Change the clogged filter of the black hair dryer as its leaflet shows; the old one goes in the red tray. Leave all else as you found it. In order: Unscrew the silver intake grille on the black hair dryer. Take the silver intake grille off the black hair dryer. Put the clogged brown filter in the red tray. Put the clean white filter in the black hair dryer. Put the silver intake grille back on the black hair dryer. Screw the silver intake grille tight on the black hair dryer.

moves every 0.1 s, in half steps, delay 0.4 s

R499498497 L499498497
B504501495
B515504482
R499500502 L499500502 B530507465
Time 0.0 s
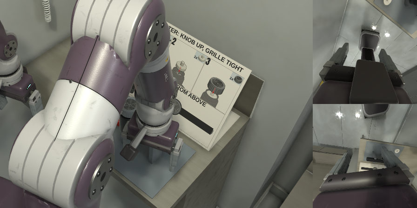C551 R504688365500600500406500535094e490569336 L422700405500600500594500465094e409579380

B543509451
B550510443
B551510441
B547509445
B538508456
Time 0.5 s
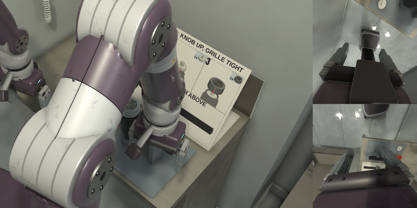C551 R508688366500600501409500541094e493569339 L429700411500600501591500459094e414579386

B524505472
hold
hold
hold
hold
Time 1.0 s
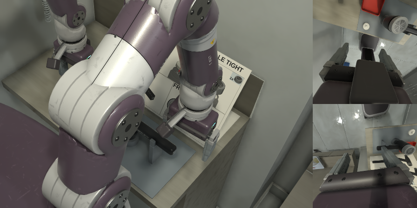C551 R525689375500600500418500557094e504569349 L456701434499600500582500442094e435579411

hold
hold
hold
hold
hold
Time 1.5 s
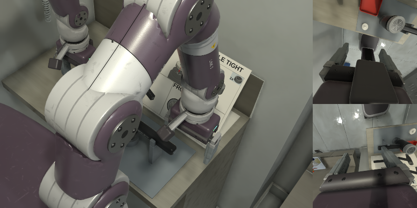C551 R525688374500600500419500558094e505569350 L457700433500600500581500442094e438579413

hold
R487504518500510500486 L487502511500504500460
R475512538500520500500 L473508526500508500460
R464518556500530500500 L456514539500510500460
R458520563500534500500 L443516545500512500484
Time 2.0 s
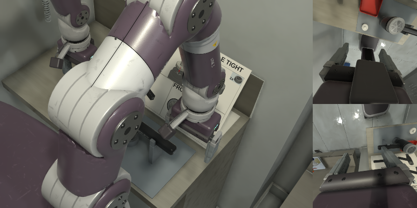C551 R525688374500600500419500558094e505569350 L457700433500600500581500442094e438579413

R453522567500538500500 L436516548500516500500
R454522566503538499500 L437514546502516501500
R454522566503538499500 L447512538502512501500
R454520566502538501500 L462510529502510501500
R457520565502536501500 L480504514
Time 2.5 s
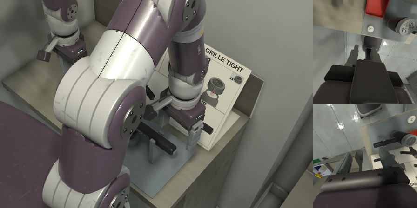C551 R518693386500600499434501575080e503573358 L448704442500600499576500435037e433581419

R457522568502538501500 L492500505
R455522568502538501500
R456522567502538501500
R456524567503538499500
R456528567503536499500
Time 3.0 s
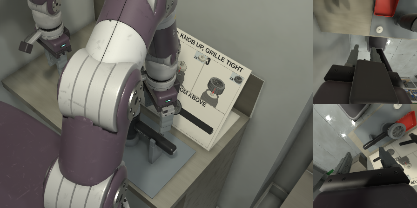C551 R506699406501600499466501594080e495582372 L437706450500600500570500428037e426584426

R456536562502536501500
R462542556503536502500
R469544544504532500500
R479538532503526499500
R488524516502516501500
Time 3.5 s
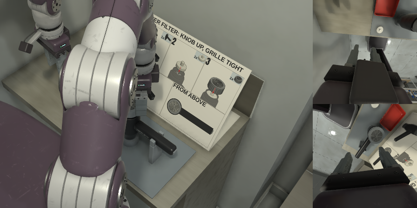C551 R495706422501600499496501600080e489590381 L437706450500600500570500429037e426584426

hold
hold
hold
hold
hold
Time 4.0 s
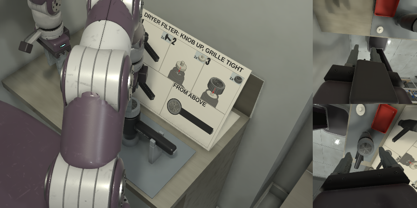C551 R490715431500600500518500598080e485602389 L437706450500600500570500429037e426584426

R500496496 L500496496
hold
hold
hold
hold
R498518499
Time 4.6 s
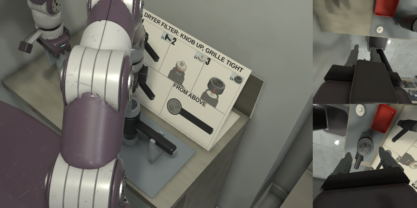C551 R490714431500600500518500598080e485602388 L437706450500600500570500429037e426584426

R497536501
R499548502
R502550501
R501542498
R499528497
R500514496
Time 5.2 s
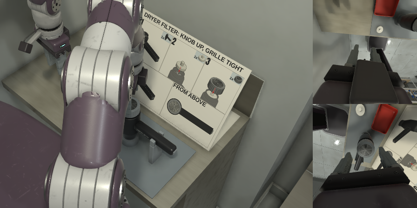C551 R489720431500600500518500598080e485607390 L437706450500600500570500429037e426584425

L500498496
hold
hold
R501498498500500500460
R501498498500500500460
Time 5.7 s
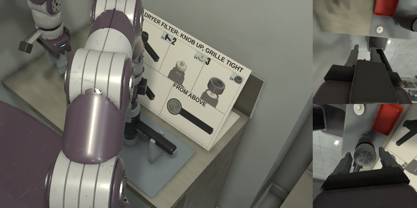C551 R489728431500600500518500598080e485613392 L437706450500600500570500429037e426584425

R499498497500500500460
R499498497500500500490
R499498497500498500490
R499498497500482500490
R499498497500458500500
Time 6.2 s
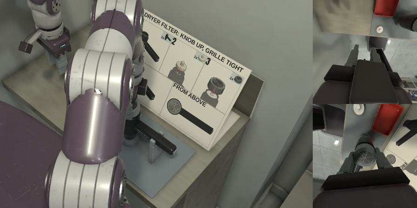C551 R489728431500600500518500598058e485613392 L437706450500600500570500429037e426584425

R501498498500428500500
R501496498500404500500
R501496498500392500500
R501498498500390500500
R500496496500390500500
R500496496500390500500
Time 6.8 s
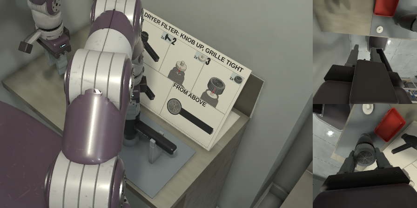C551 R489728431501600500481500598058e485613392 L437706450500600500570500429037e426584425

R501496498500390500500
R501496498500390500500
R501496498500390500500
R500496496500390500500
R500496496500392500500
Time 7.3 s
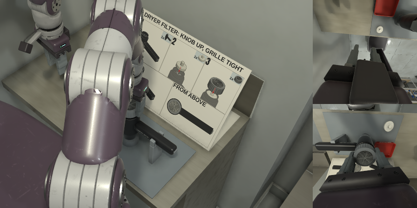C551 R489728431500600501407500537058e485613392 L437706450500600500570500429037e426584425

R499496497498390499500
R499496497498390499500
R500496496500390500500
R502496497500390500500
R502496497500392500500
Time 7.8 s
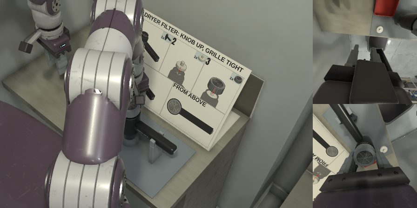C551 R489728431500600500418500442058e485613392 L437706450500600500570500429037e426584425

R501496498498392499500
R499496497499388497500
R500496496501392498500
R500496496500390500500
R501496498500392500500
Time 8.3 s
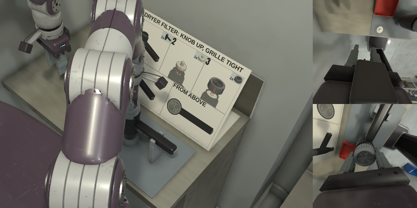C551 R489728431499600500514500401058e485613392 L437706450500600500570500429037e426584425

R501496498500396500500
R502496497501434498500
R502496497501474498500
hold
hold
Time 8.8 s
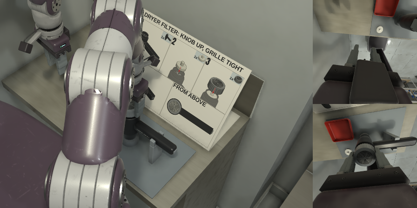C551 R489727431500600499590500455058e485613392 L438706450500600500570500429037e426584425

R499496497500500500514
R499496497500500500510
hold
hold
R502500497500508500500
R502500497500546500500
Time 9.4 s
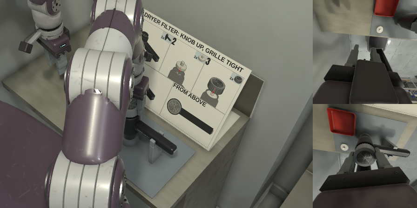C551 R489727431500600500594500466066e485613392 L437706450500600500570500429037e426584425

R499498497500588500500
R499498497501610498500
R499498497500614500500
R500498496500614500500
R502498497500616500500
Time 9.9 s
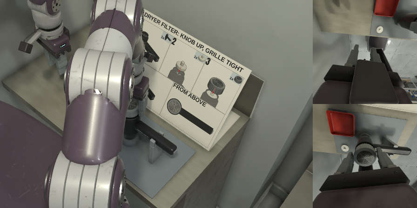C551 R490727431500600500589500454068e486613392 L437706450500600500570500429037e426584425

R501498498500614500500
R499498497500614500500
R499498497500616500500
R499498497500616500500
R501498498500616500500
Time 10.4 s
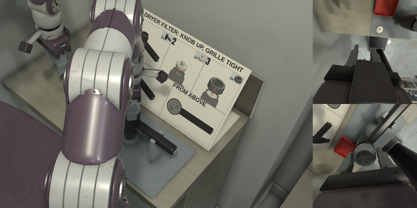C551 R490727431500600500498500400068e485613391 L437706450500600500570500429037e426584425

R502498497500614500500
R500498496500612500500
R499498497500614500500
R499498497500616500500
R502498497500614500500
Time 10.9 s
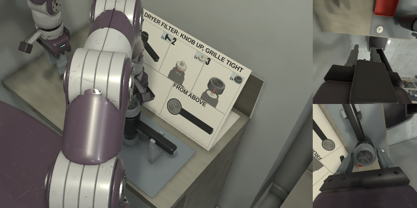C551 R489727431500600500418500443068e485613391 L437706450500600500570500429037e426584425

R502498497502614501500
R499498497503616499500
R499500497500616500500
R499500497500606500500
R501498498500568500500
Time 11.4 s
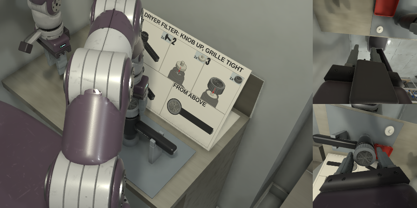C551 R489727431500600500409500541068e485613391 L437706450500600500570500429037e426584425

R501498498500526500500
hold
hold
R499496497502498501460
R499496497502498501460
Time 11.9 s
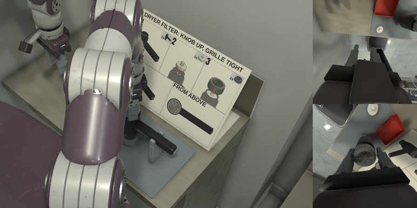C551 R489727431501600500478500598068e485613391 L437706450500600500570500429037e426584425

R499498497500500500460
R499498497500500500490
R500498496500492500490
R502498497500454500490
R502498497500412500500
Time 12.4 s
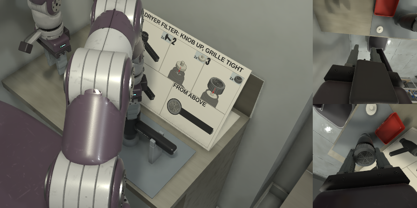C551 R489727431500600500478500598058e485613391 L437706450500600500570500429037e426584425

R501498498500390500500
R499498497500386500500
R499498497500386500500
R502498497500384500500
R501498498500386500500
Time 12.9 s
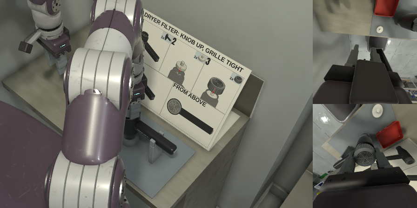C551 R489727431500600500449500586058e485613391 L437706450500600500570500429037e426584425

R499498497500386500500
R499498497500386500500
R500496496500386500500
R500496496500386500500
R499496497500384500500
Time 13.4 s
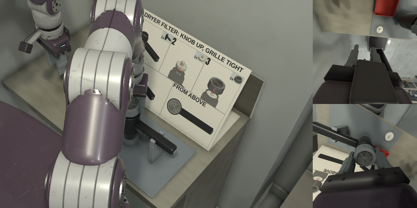C551 R489727431500600500400500500058e485613391 L437706450500600500570500429037e426584425

R499496497498386499500
R499496497498386499500
R502496497500384500500
R502496497500384500500
R502496497500384500500
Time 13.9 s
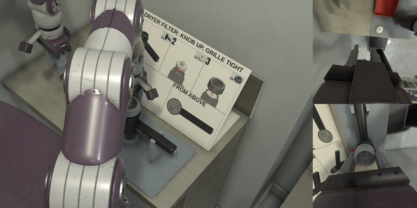C551 R489727431500600500450500413058e485612391 L438706450500600500570500429037e426584425

R499496497498384499500
R499496497498386499500
R500496496500394500500
R502498497500432500500
hold
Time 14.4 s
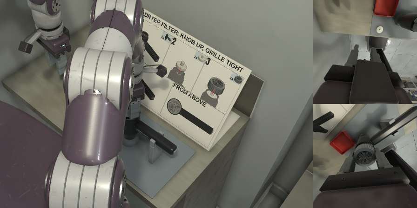C551 R490727431500600500559500419058e485613391 L437706450500600500570500429037e426584425

hold
hold
R500498496501500498514
R500498496501500498510
hold
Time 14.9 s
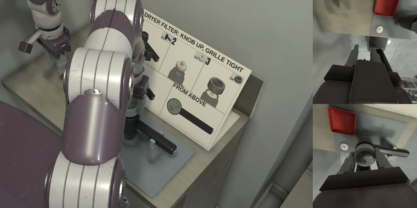C551 R489727431500600499595500467058e485613391 L437706450500600500570500429037e426584425

hold
R501498498500524500500
R501498498500568500500
R501498498500602500500
R499498497500614500500e500498507 Le500502500
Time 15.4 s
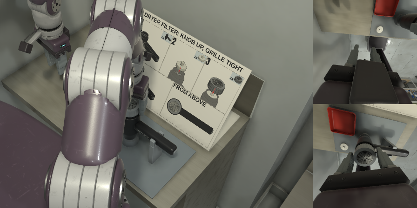C551 R490727431500600500595500467068e485612391 L437706450500600500570500429037e426584425

R500498496500616500500
R500498496500614500500
R499500497500616500500
R499498497500614500500
R499498497500614500500
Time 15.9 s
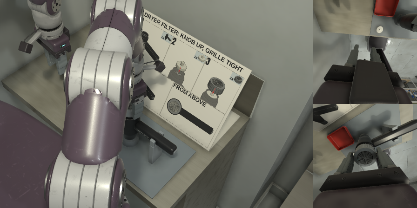C551 R490727431500600499549499413068e485612392 L437706450500600500570500429037e426584425

R501498498500614500500
R501498498500616500500
R502498497501614498500
R500498496501614498500
R499498497500614500500
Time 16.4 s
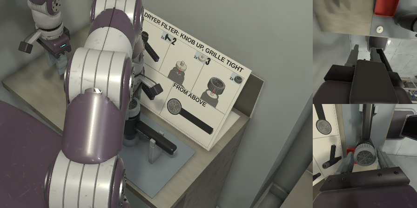C551 R489727431500600500449500414068e485612392 L437706450500600500570500429037e426584425

R501498498502614501500
R501498498502614501500
R502498497500616500500
R501498498500614500500
R499498497500612500500
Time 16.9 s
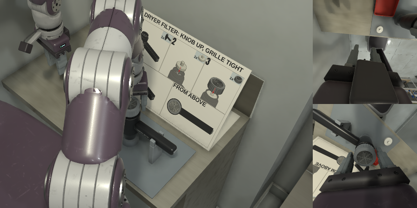C551 R489727431500600500400500510068e485612392 L437706450500600500570500429037e426584425

R499498497500616500500
R500498496500590500500
R502498497502546501500
hold
R499498497500500500500
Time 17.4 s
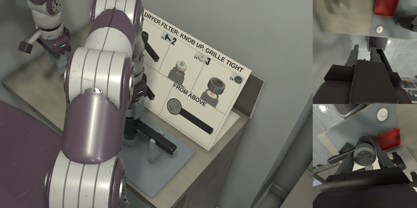C551 R490727431500600500448500586068e485612392 L437706450500600500570500429037e426584425

R499498497
hold
R501498498500500500460
R499498497500500500460
R500498496501500498460
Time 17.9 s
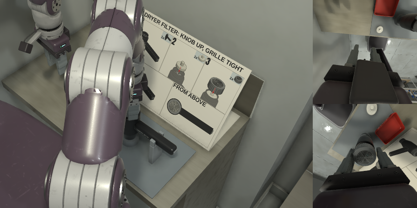C551 R490727431500600500477500597068e485612392 L438706450500600500570500429037e426584425

R500498496503500499490
R501498498500476500490
R501498498500432500490
R501498498500398500500
R501498498500388500500
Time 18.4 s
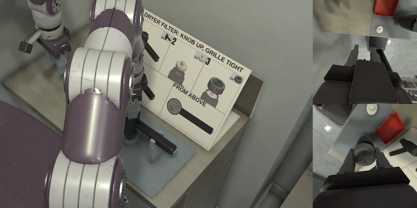C551 R490727431501600500477500597057e485612392 L438706450500600500570500429037e426584425

R499498497500384500500
R500498496500386500500
R500498496500384500500
R502498497500386500500
R502498497500386500500
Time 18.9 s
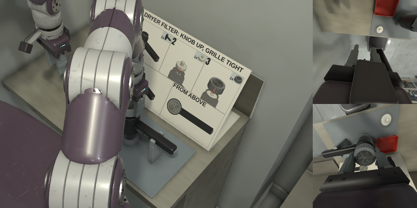C551 R490727431500600500418500558057e485612392 L437706450500600500570500429037e426584425

R503498495498386499500
R503498495498386499500
R503498495498386499500
R503498495498386499500
R503498495500386500500
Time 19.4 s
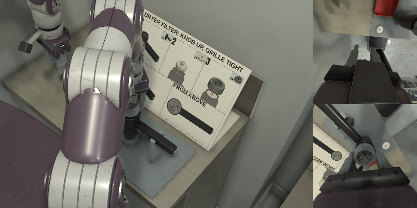C551 R489727431500600501409500459057e485612391 L437706450500600500570500429037e426584425

R502498497500386500500
R502498497499384497500
R502498497501384498500
R500498496500386500500
R502498497498386499500
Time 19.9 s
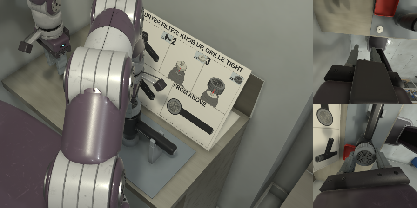C551 R490726431499600500488500401057e486612391 L437706450500600500570500429037e426584425

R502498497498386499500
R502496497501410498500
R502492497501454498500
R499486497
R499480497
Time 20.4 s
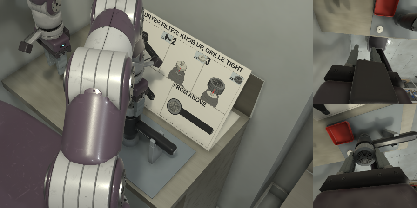C551 R490726431500600500580500440057e486612391 L437706450500600500570500429037e426584425

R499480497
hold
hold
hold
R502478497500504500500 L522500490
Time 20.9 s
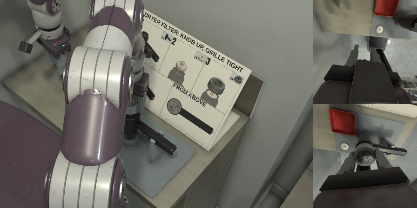C551 R490723431500600500594500466058e485610391 L438706450500600500570500429037e426584425

R505458491500510500500 L547504479
R517452468500514500500 L576506471
R530460441500516500500 L592508467
R543474421499518502500 L601508463
R548486412497520501500 L605510460
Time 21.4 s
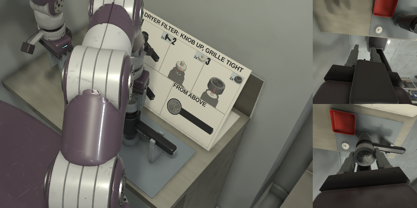C551 R490720431501600500593499464057e485608390 L440706449500600500570500429037e427584425

R550494409498522499500 L606512459
R549496410498520499500 L603512459
R546498411498520499500 L602512461
R544496414498518499500 L596516464
R536496428498516499500 L576522471
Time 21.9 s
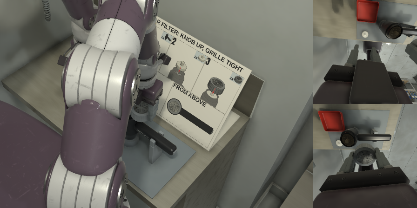C551 R501713412500600500586500448057e493594381 L467710440499600500570501429037e446589417

R527496446498512499500 L553526478
R514498469 L526518488
L508506495
hold
hold
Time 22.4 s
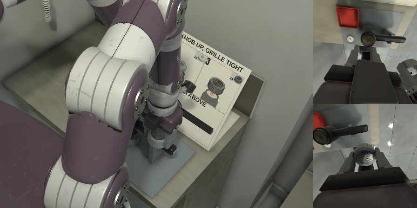C551 R510712394500600500577500437057e500589373 L488714432499600500570501429037e457596411

hold
hold
L498500499
R498500499
L496498500
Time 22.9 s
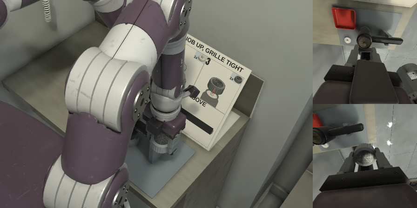C551 R512712392500600499577499436057e502589372 L490716431499600500570500429037e459599411

hold
hold
R498498499 L498524499
L498546499
L497552501
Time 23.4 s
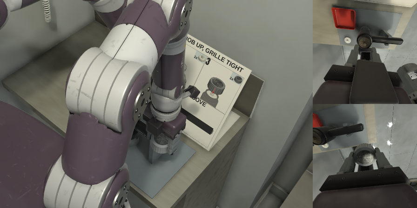C551 R512712392500600499576499436057e502589372 L490716431500600500570500429037e459599411

L499538502
L498522499
hold
hold
hold
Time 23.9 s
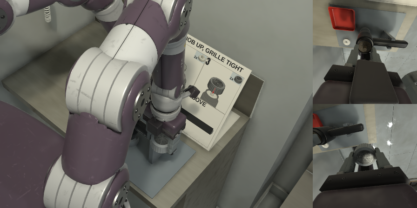C551 R512712392500600499576499436057e502589372 L490725432499600500570500429037e461607413

L497498498500500500462
hold
L498498499
hold
L498496499
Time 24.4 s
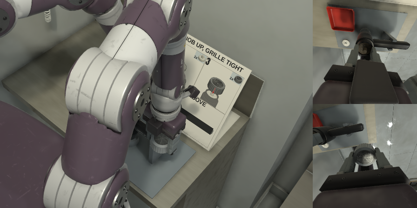C551 R512712392500600499576499436057e502589372 L490726432500600500570500429032e462608413

L498484499
L497470501
L493456508
L488452521
L475466550
L466486577
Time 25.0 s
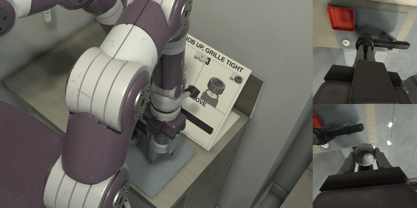C551 R512712392500600499576499436057e502589372 L490724432500600500570500429011e461605412

L459502592
L458514589
R498498499 L463536578
L470562559
L480584537503500499500
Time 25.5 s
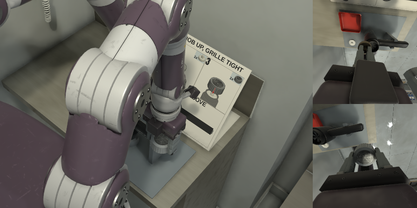C551 R512712392500600499576499436057e502589372 L485717441500600500570500429011e455601417

L491594518
L499598506
L500598500
L499582497
L499562497
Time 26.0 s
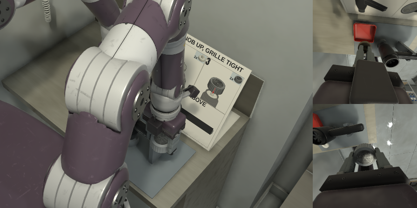C551 R512712392500600499576499436057e502589372 L477729459499600499570500429011e451614429

L499534497
hold
hold
hold
hold
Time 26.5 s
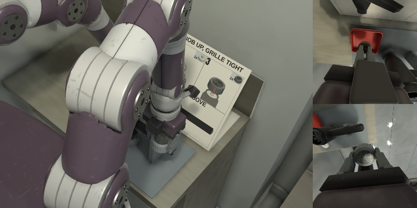C551 R512712392500600499576499436057e502589372 L477752461499600500570500429011e452637431

hold
L501522498
L501546498
L499552497
L498540499
L498522499
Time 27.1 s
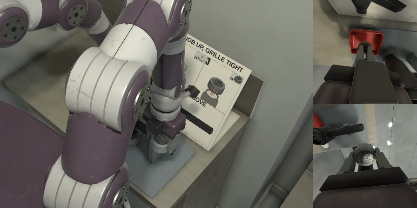C551 R512712392500600499576499436057e502589372 L477753460500600500570500429011e452637431

hold
hold
hold
L498500499500500500532
hold
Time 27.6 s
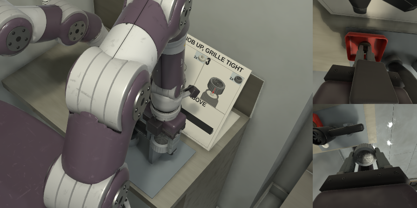C551 R512712392500600499576499436057e502589372 L477763460500600500570500429011e451648430

hold
hold
L499494497
L499478497
L498458496
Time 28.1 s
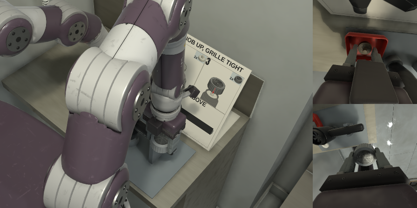C551 R512712392500600499576499436057e502589372 L477763460500600500570500429043e451648430

L485444482
L472442465
L454460445
L440482429
L436496424
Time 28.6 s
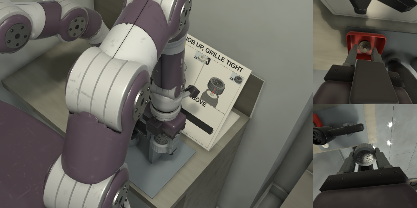C551 R512712392500600499576499436057e502589372 L477759460500600500570500429043e451643431

L438500428
L451508441
L464514455
L480510474
hold
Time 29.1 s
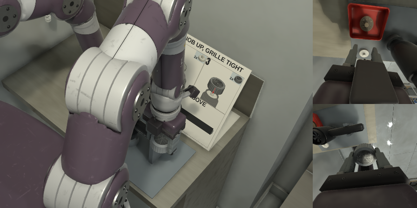C551 R512712392500600499576499436057e502589372 L466751447500600501570500429043e450627429

hold
hold
L501514498500500500488
L503530499e508530507
L502538497
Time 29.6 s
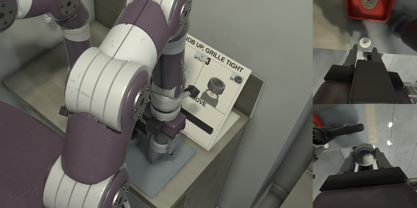C551 R512712392500600499576499436057e502589372 L458753437500600500570500429043e450627428

Re504498505 L501536498
L499532497
L499524497
L499512497
hold
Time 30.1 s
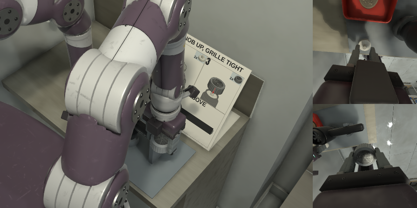C551 R512712392500600499576499436057e502589372 L458760437500600500570500429031e451632428

L498498499
hold
L498500499500500500468
hold
L499498497
hold
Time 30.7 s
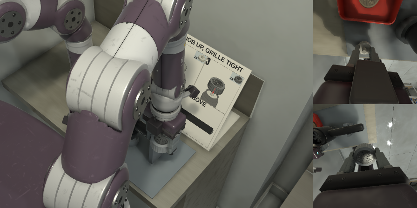C551 R512712392500600499576499436057e502589373 L458764437500600500570500429031e451637428

L499494497
L498470499
L498440499
L498412499
L498394499
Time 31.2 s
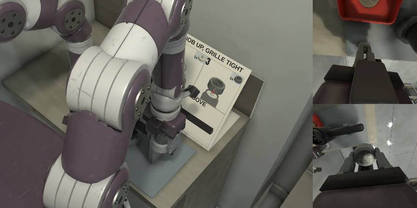C551 R512712392500600499576499436057e502589373 L458764437500600500570500429011e451637428

L498386499
L501384498
L514386497
L532392493
L561414488
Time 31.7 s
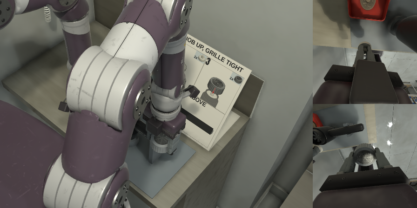C551 R512712392500600499576499436057e502589373 L458745437500600501570500429011e450621428

L586442484
L605470481
L607490480
L586508484
L558520488
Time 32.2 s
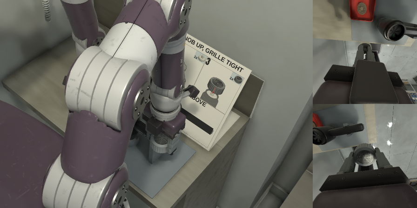C551 R511712392500600499576499436057e502589373 L467719436500600501570501429011e449597419

L528518491
L513508494
hold
hold
hold
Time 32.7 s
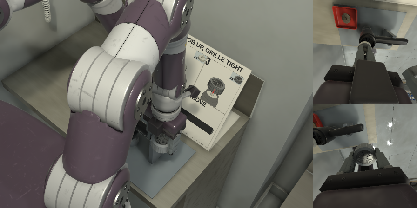C551 R512712392500600499577499436057e502589373 L488720432499600500570501429011e459601412

L501502498
L503504499
L501506498
L501506498
L498510499
L498512499
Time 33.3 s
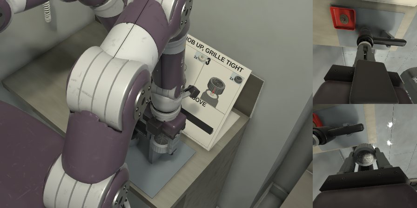C551 R512712392500600499576499436057e502589373 L489721432500600500570500429011e460602412

L498514499
L498516499
L498514499
L498510499
hold
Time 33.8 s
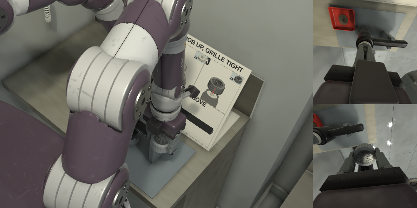C551 R512712392500600499576499436057e502589373 L490724432500600500570500429011e461606412

hold
hold
L499498497500500500518
hold
L498498499
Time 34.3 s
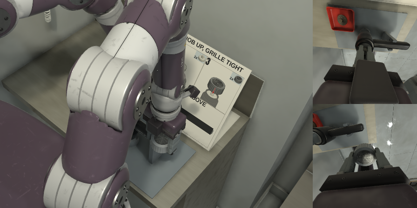C551 R512712392500600499576499436057e502589373 L490727432500600500570500429011e462608413

hold
L498490499
L498472499
L486456503
L466444510
R491500511500496500500 L439448520
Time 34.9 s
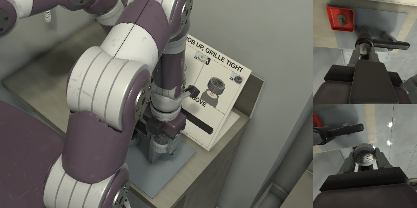C551 R512712392500600499576499436057e502589373 L490727432500600500570500429029e462608413

R477502535500490500500 L414464530
R460506563500482500500 L400478536
R449508581500478500500 L399482537
R445510593502474501500 L397482536
R443510596502472501500 L395480535
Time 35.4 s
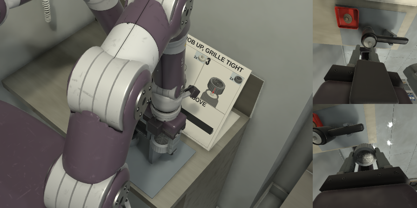C551 R511713394500600499578499437057e501590374 L482715435500600500570500428029e453595415

R444510594502472501500 L399480533
R444510594503472502500 L399482533
R454520577503476502500 L411484528
R471534548503484499500 L427488521
R486536524 L451492512
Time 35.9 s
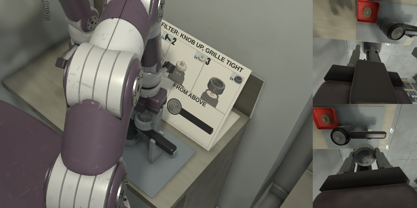C551 R499715413501600498588499453057e492596383 L458711443501600500570500428029e440589421

R497522510 L477494503
hold
R502500497
R500500496
hold
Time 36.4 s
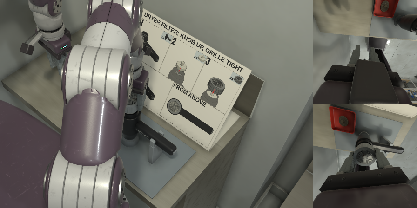C551 R489722431501600499595499469057e485608390 L438708450501600500570499428029e426585426

hold
hold
hold
L502498497
R503498495
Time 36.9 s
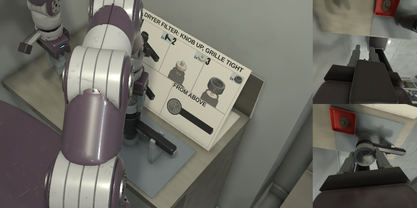C551 R489723431501600500595499469057e485609391 L437707450500600500570500429029e426585426

L502498497
hold
R499498497
R499498497502500501500
R499498495514500499500
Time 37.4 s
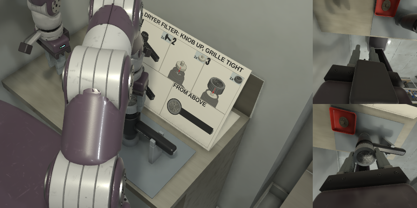C551 R490723431501600499595499469057e485609391 L437707450500600500570500429029e426585426

R499496490529500499500
R499496490535500495500
R499498490535500495500
R499504495522500499500
R499506497
R499504502
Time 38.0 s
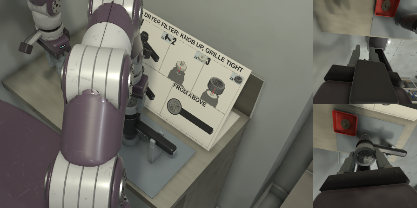C551 R489723430501600509595502469057e485606389 L437707451500600500570500429029e426585426

R500500504
R501498505
R501498505
R501500503493500500500
R499502502483500501500
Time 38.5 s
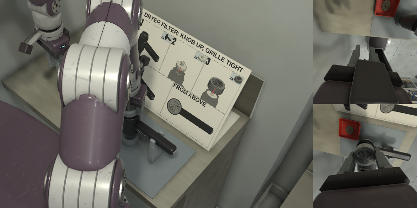C551 R489724430503597525595505469057e485605387 L437707450500600500570500429029e426585426

R499504502477500503500
R499506502477498503500
R500506500480500502500
R499508497483500501500
R499508495489500503500
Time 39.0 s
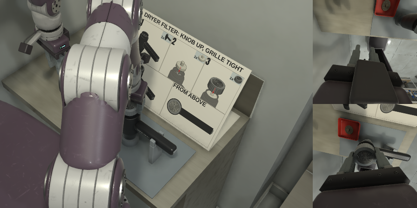C551 R489725431502599517595503469057e485607389 L437707450500600500570500429029e426585426

R499508495493500503500
R499508495496500502500
R500508493
hold
hold
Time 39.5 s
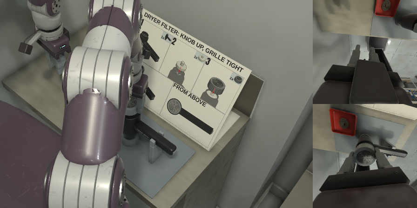C551 R489725431501600501595499469057e485611391 L437707450500600500570500429029e426585426

R501494494
R501482494
R501480498
hold
hold
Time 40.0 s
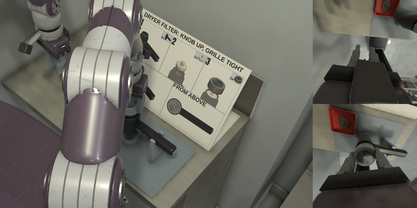C551 R489725431501600500595499469057e485610391 L437707450500600500570500429029e426585426

hold
R500500493514500499500
R499500490530500497500
R500500488537500496500
R499500490534500497500
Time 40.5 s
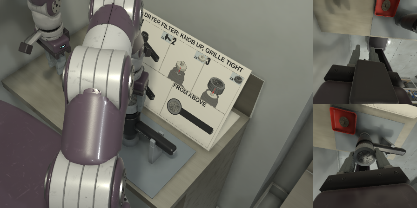C551 R489723431500600499595499469057e485609391 L437707450500600500570500429029e426585426

R500504493522500499500
R500506496
R502504501
R500502504500500500500
R501498505
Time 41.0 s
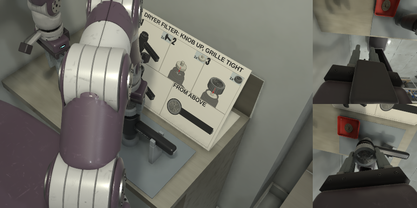C551 R489723430502598522595505469057e485604387 L437707450500600500570500429029e426585426

R501498505498500499500
R501500503491500499500
R499504502483500501500
R499504502477500503500
R499504502477500503500
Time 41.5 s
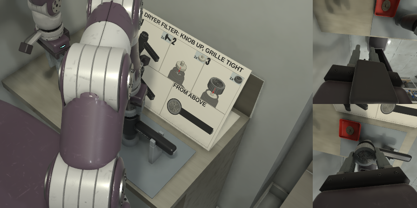C551 R489724431503597525595505469057e485605387 L437707451500600500570500429029e426585426

R500504500480500502500
R499504497483500501500
R499504495487500502500
R499502495493500500500
R501502491
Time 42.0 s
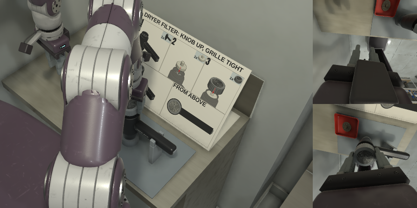C551 R489725431502600510595502469057e485608390 L437707450500600500570500429029e426585426

hold
R501502491
hold
hold
R500502493497518501500
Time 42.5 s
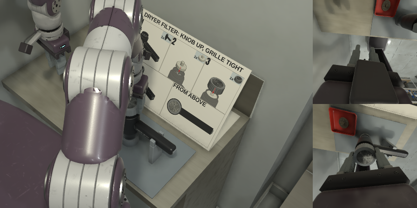C551 R489726431501600501595500469057e485611392 L437707450500600500570500429029e426585426

R500502493497542501500
R500502493497574501500
R500500493497598501500
R499500495497610501500
R499500495497610501500
R499500495500610500500
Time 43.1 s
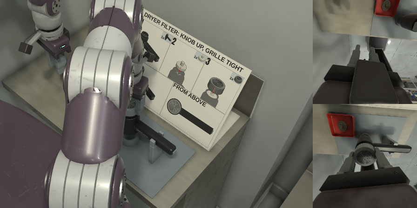C551 R489726431500600501587500451057e485611391 L437707450500600500570500429029e426585426

R499498495500610500500
R500498496499610502500
R500498496499610502500
R501498498499610502500
R501498498500612500500
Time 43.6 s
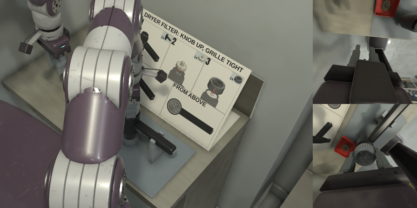C551 R489726431500600501507501400057e485611391 L437707450500600500570500429029e426585426

R501498498500612500500
R502498497500612500500
R502498497500612500500
R502498497500610500500
R502498497500610500500
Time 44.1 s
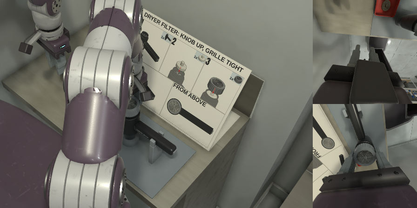C551 R489726431500600500420500440057e485612391 L437707450500600500570500429029e426585426

R502498497500610500500
R500498496500610500500
R500498496500610500500
R500498496500612500500
R502498497500610500500
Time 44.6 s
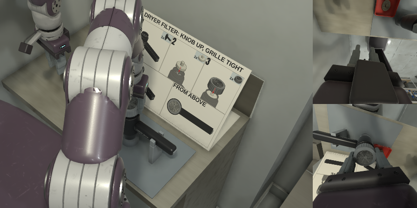C551 R489727431500600500407500536057e485612391 L437707450500600500570500429029e426585426

R500498496500610500500
R500498496500612500500
R500498496498612499500
R500498496498610499500
R500498493500610500500
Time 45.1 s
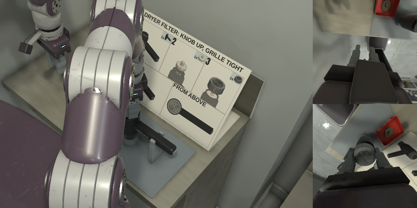C551 R489727431500600500479500598057e485612391 L437707450500600500570500429029e426585426

R500498493500610500500
R499498495498612499500
R499498495498604499500
R500498496500566500500
R500498496
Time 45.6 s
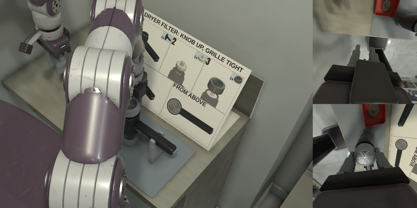C551 R489727431500600500578500563057e485612391 L437707450500600500570500429029e426585426

R500498496498504499500
hold
hold
R500498496500500500514
R500498496500500500510
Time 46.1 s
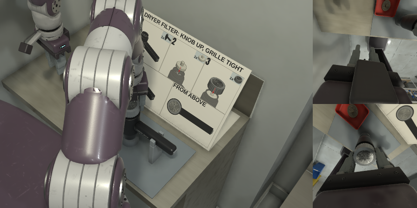C551 R489727431500600500598500517057e485612391 L437707450500600500570500429029e426585426

hold
hold
R501498498500494500500
R501498498500458500500
R499498497500418500500
R499498497500398500500
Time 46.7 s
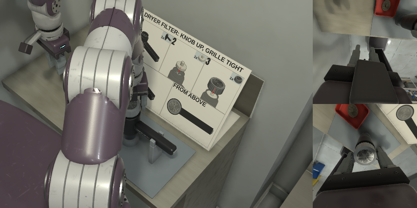C551 R489727430500600500599500517067e485612391 L437707450500600500570500429029e426585426

R501498498500394500500
R501498498500396500500
R499498497500394500500
R499498497500396500500
R501498498500394500500
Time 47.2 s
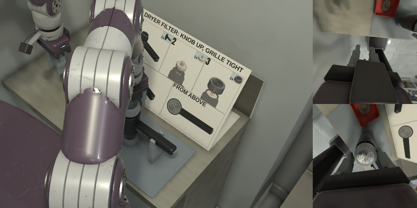C551 R489727431501600500579500561067e485612391 L437707450500600500570500429029e426585426

R501498498500394500500
R501500498500394500500
R501500498500394500500
R501498498500396500500
R499498497500396500500
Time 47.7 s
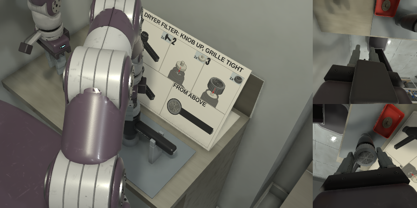C551 R489727431501600500496500600067e485612391 L437707450500600500570500429029e426585426

R499498497500394500500
R499498497500396500500
R501498498500396500500
R501498498498394499500
R502498497498400499500
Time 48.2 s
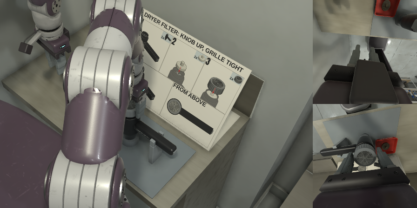C551 R489727431500600501416500554067e485612391 L437707450500600500570500429029e426585426

R499498497500436500500
hold
R499498497500496500500
hold
hold
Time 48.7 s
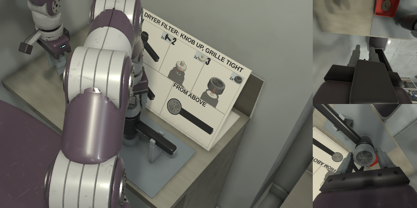C551 R489727431500600500407500464067e485612391 L437707450500600500570500429029e426585426

R502498497500502500460
R502498497500500500460
R499498497500500500460
R499498497500500500490
R499498497500508500490
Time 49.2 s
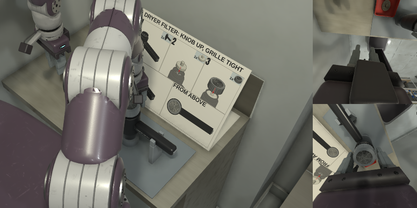C551 R489727431500600500411500454067e485612391 L437707450500600500570500429029e426585426

R500498496502542501490
R500498496502580501500
R499498497500602500500
R499498497500606500500
R501498498500608500500
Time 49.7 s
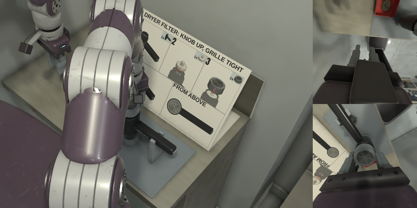C551 R489727431500600500410500456057e485612391 L437707450500600500570500429029e426585426

R502498497500606500500
R502498497501606498500
R500498496501604498500
R500498496501604498500
R502500497498606499500
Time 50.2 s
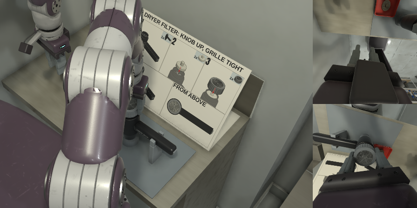C551 R489727431500600500408500538057e485612391 L437707450500600500570500429029e426585426

R502500497498606499500
R500500496498604499500
R500500496499604497500
R500500496498606499500
R500500496500606500500
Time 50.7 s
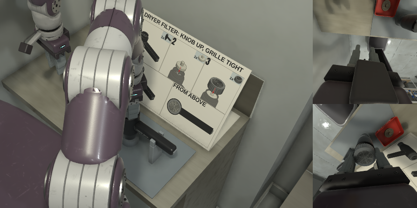C551 R489727431500600500488500599057e485613391 L437707450500600500570500429029e426585426

R500500496500606500500
R500500496500606500500
R500500496500598500500
R500498496500562500500
R500498496498524499500
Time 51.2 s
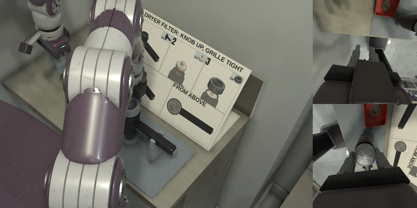C551 R489727431501600500567499574057e485613391 L437707450500600500570500429029e426585426

hold
hold
R499498497500500500514
R499498497500500500511
R499498497
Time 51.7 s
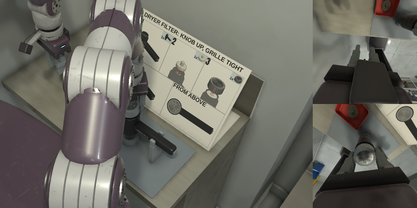C551 R489727431501600500598499517057e485613391 L437707450500600500570500429029e426585426

hold
R501498498500494500500
R501498498500458500500
R499498497500418500500
R500498496500398500500
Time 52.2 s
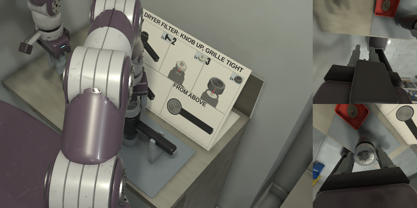C551 R489727431501600500599499517068e485613391 L437707450500600500570500429029e426585426

R500498496500394500500
R502498497500394500500
R501498498500394500500
R501498498500394500500
R499498497498396499500
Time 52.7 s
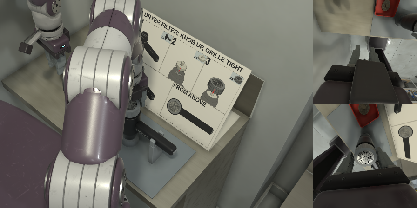C551 R489727431501600500580499561068e485613391 L437707450500600500570500429029e426585426

R499498497498394499500
R501498498499394502500
R502498497499396502500
R500498496500396500500
R500498496500394500500
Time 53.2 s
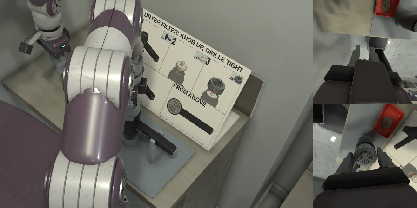C551 R489727431501600500496500600068e485613391 L437707450500600500570500429029e426585426

R499498497500394500500
R501498498500396500500
R501500498500394500500
R502500497500394500500
R500498496500402500500
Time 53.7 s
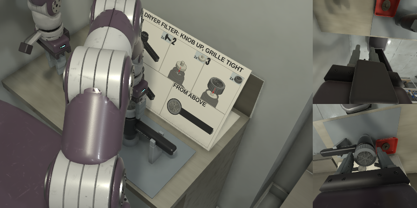C551 R489727431500600500411500546068e485613391 L437707450500600500570500429029e426585426

R500498496500436500500
hold
hold
hold
R501498498500500500460
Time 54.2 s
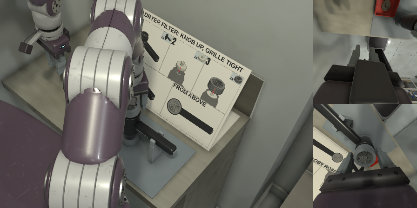C551 R489727431500600500406500465068e485613391 L437707450500600500570500429029e426585426

R501498498500500500460
R499498497500500500460
R499498497500500500490
R499498497500524500490
R500498496500566500490
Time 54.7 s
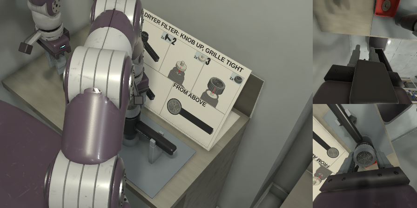C551 R489727431500600500411500454057e485613391 L437707450500600500570500429029e426585426

R500498496500598500500
R500498496500608500500
R501498498501610498500
R502498497501608498500
R502498497501608498500
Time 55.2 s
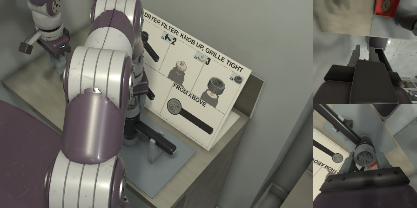C551 R489727431500600500401500483057e485613391 L437707450500600500570500429029e426585426

R502498497501610498500
R502498497498608499500
R502498497498610499500
R500498496498610499500
R501498494499608497500
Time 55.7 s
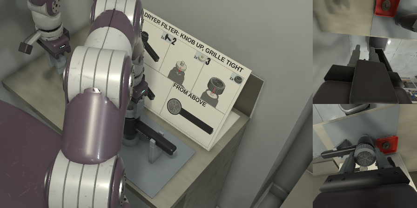C551 R489728431500600501431499573057e485613391 L437707450500600500570500429029e426585426

R501498494498610499500
R501498494500608500500
R501498494500608500500
R501498494500610500500
R501498494498596499500
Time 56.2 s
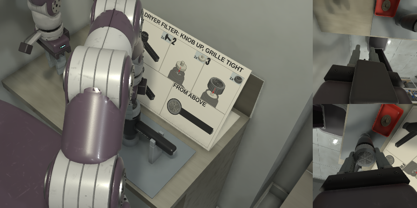C551 R489728431500600500524500597057e485613391 L437707450500600500570500429029e426585426

R501498494498572499500
R501498494498552499500
R500498493500538500500e500498507 Le500502500
R500498493500528500500
hold
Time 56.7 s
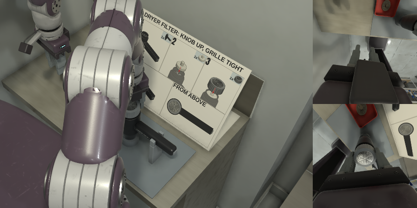C551 R489728431500600500591500541057e485613391 L437707450500600500570500429029e426585426

hold
R497500493498508499500
hold
L499498497
R497500493500508500523
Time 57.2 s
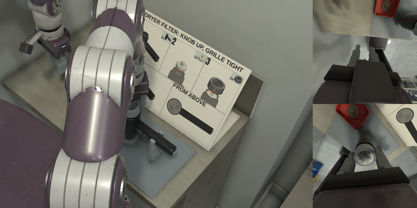C551 R490728431500600500598500520057e486612392 L437707450500600500570500429029e426585426

hold
R499496497
hold
R502486497
R502468497500504500500
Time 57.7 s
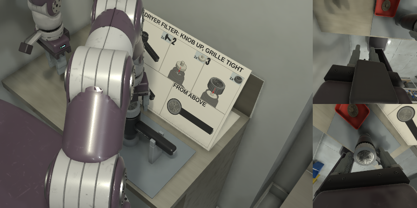C551 R489728431500600500598500519080e485613392 L437707450500600500570500429029e426585426

R503446488500506500500
R509432470500508500500
R517432445500508500500
R524450421500508500500
R529462408498508499500
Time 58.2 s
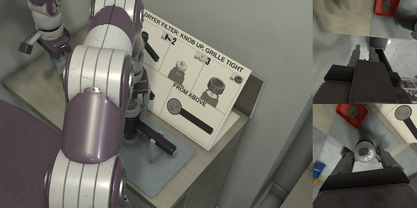C551 R490724431500600500599500515080e485610391 L437707451500600500570500429029e426585426

R528468407497508501500
R524470417497508501500
R519476432498506499500
R513486454498504499500
R504494477
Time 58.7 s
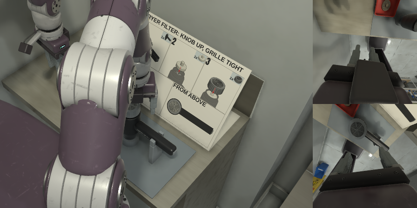C551 R495710414501600500600499508080e488593382 L437707450500600500570500429029e426585426

hold
hold
hold
hold
hold
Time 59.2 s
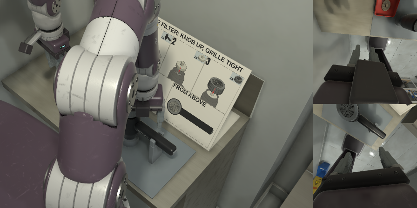C551 R498706402501600500600499504080e491585374 L437707450500600500570500429029e426585426

hold
hold
hold
hold
hold
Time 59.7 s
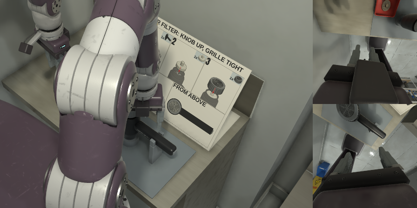C551 R498706402501600499600499504080e491585375 L437707450500600500570500429029e426585426

hold
hold
hold
hold
hold
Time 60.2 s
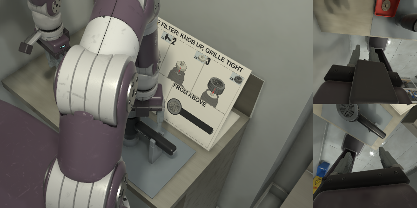C551 R498706402501600499600499504080e491585375 L437707450500600500570500429029e426585426

done
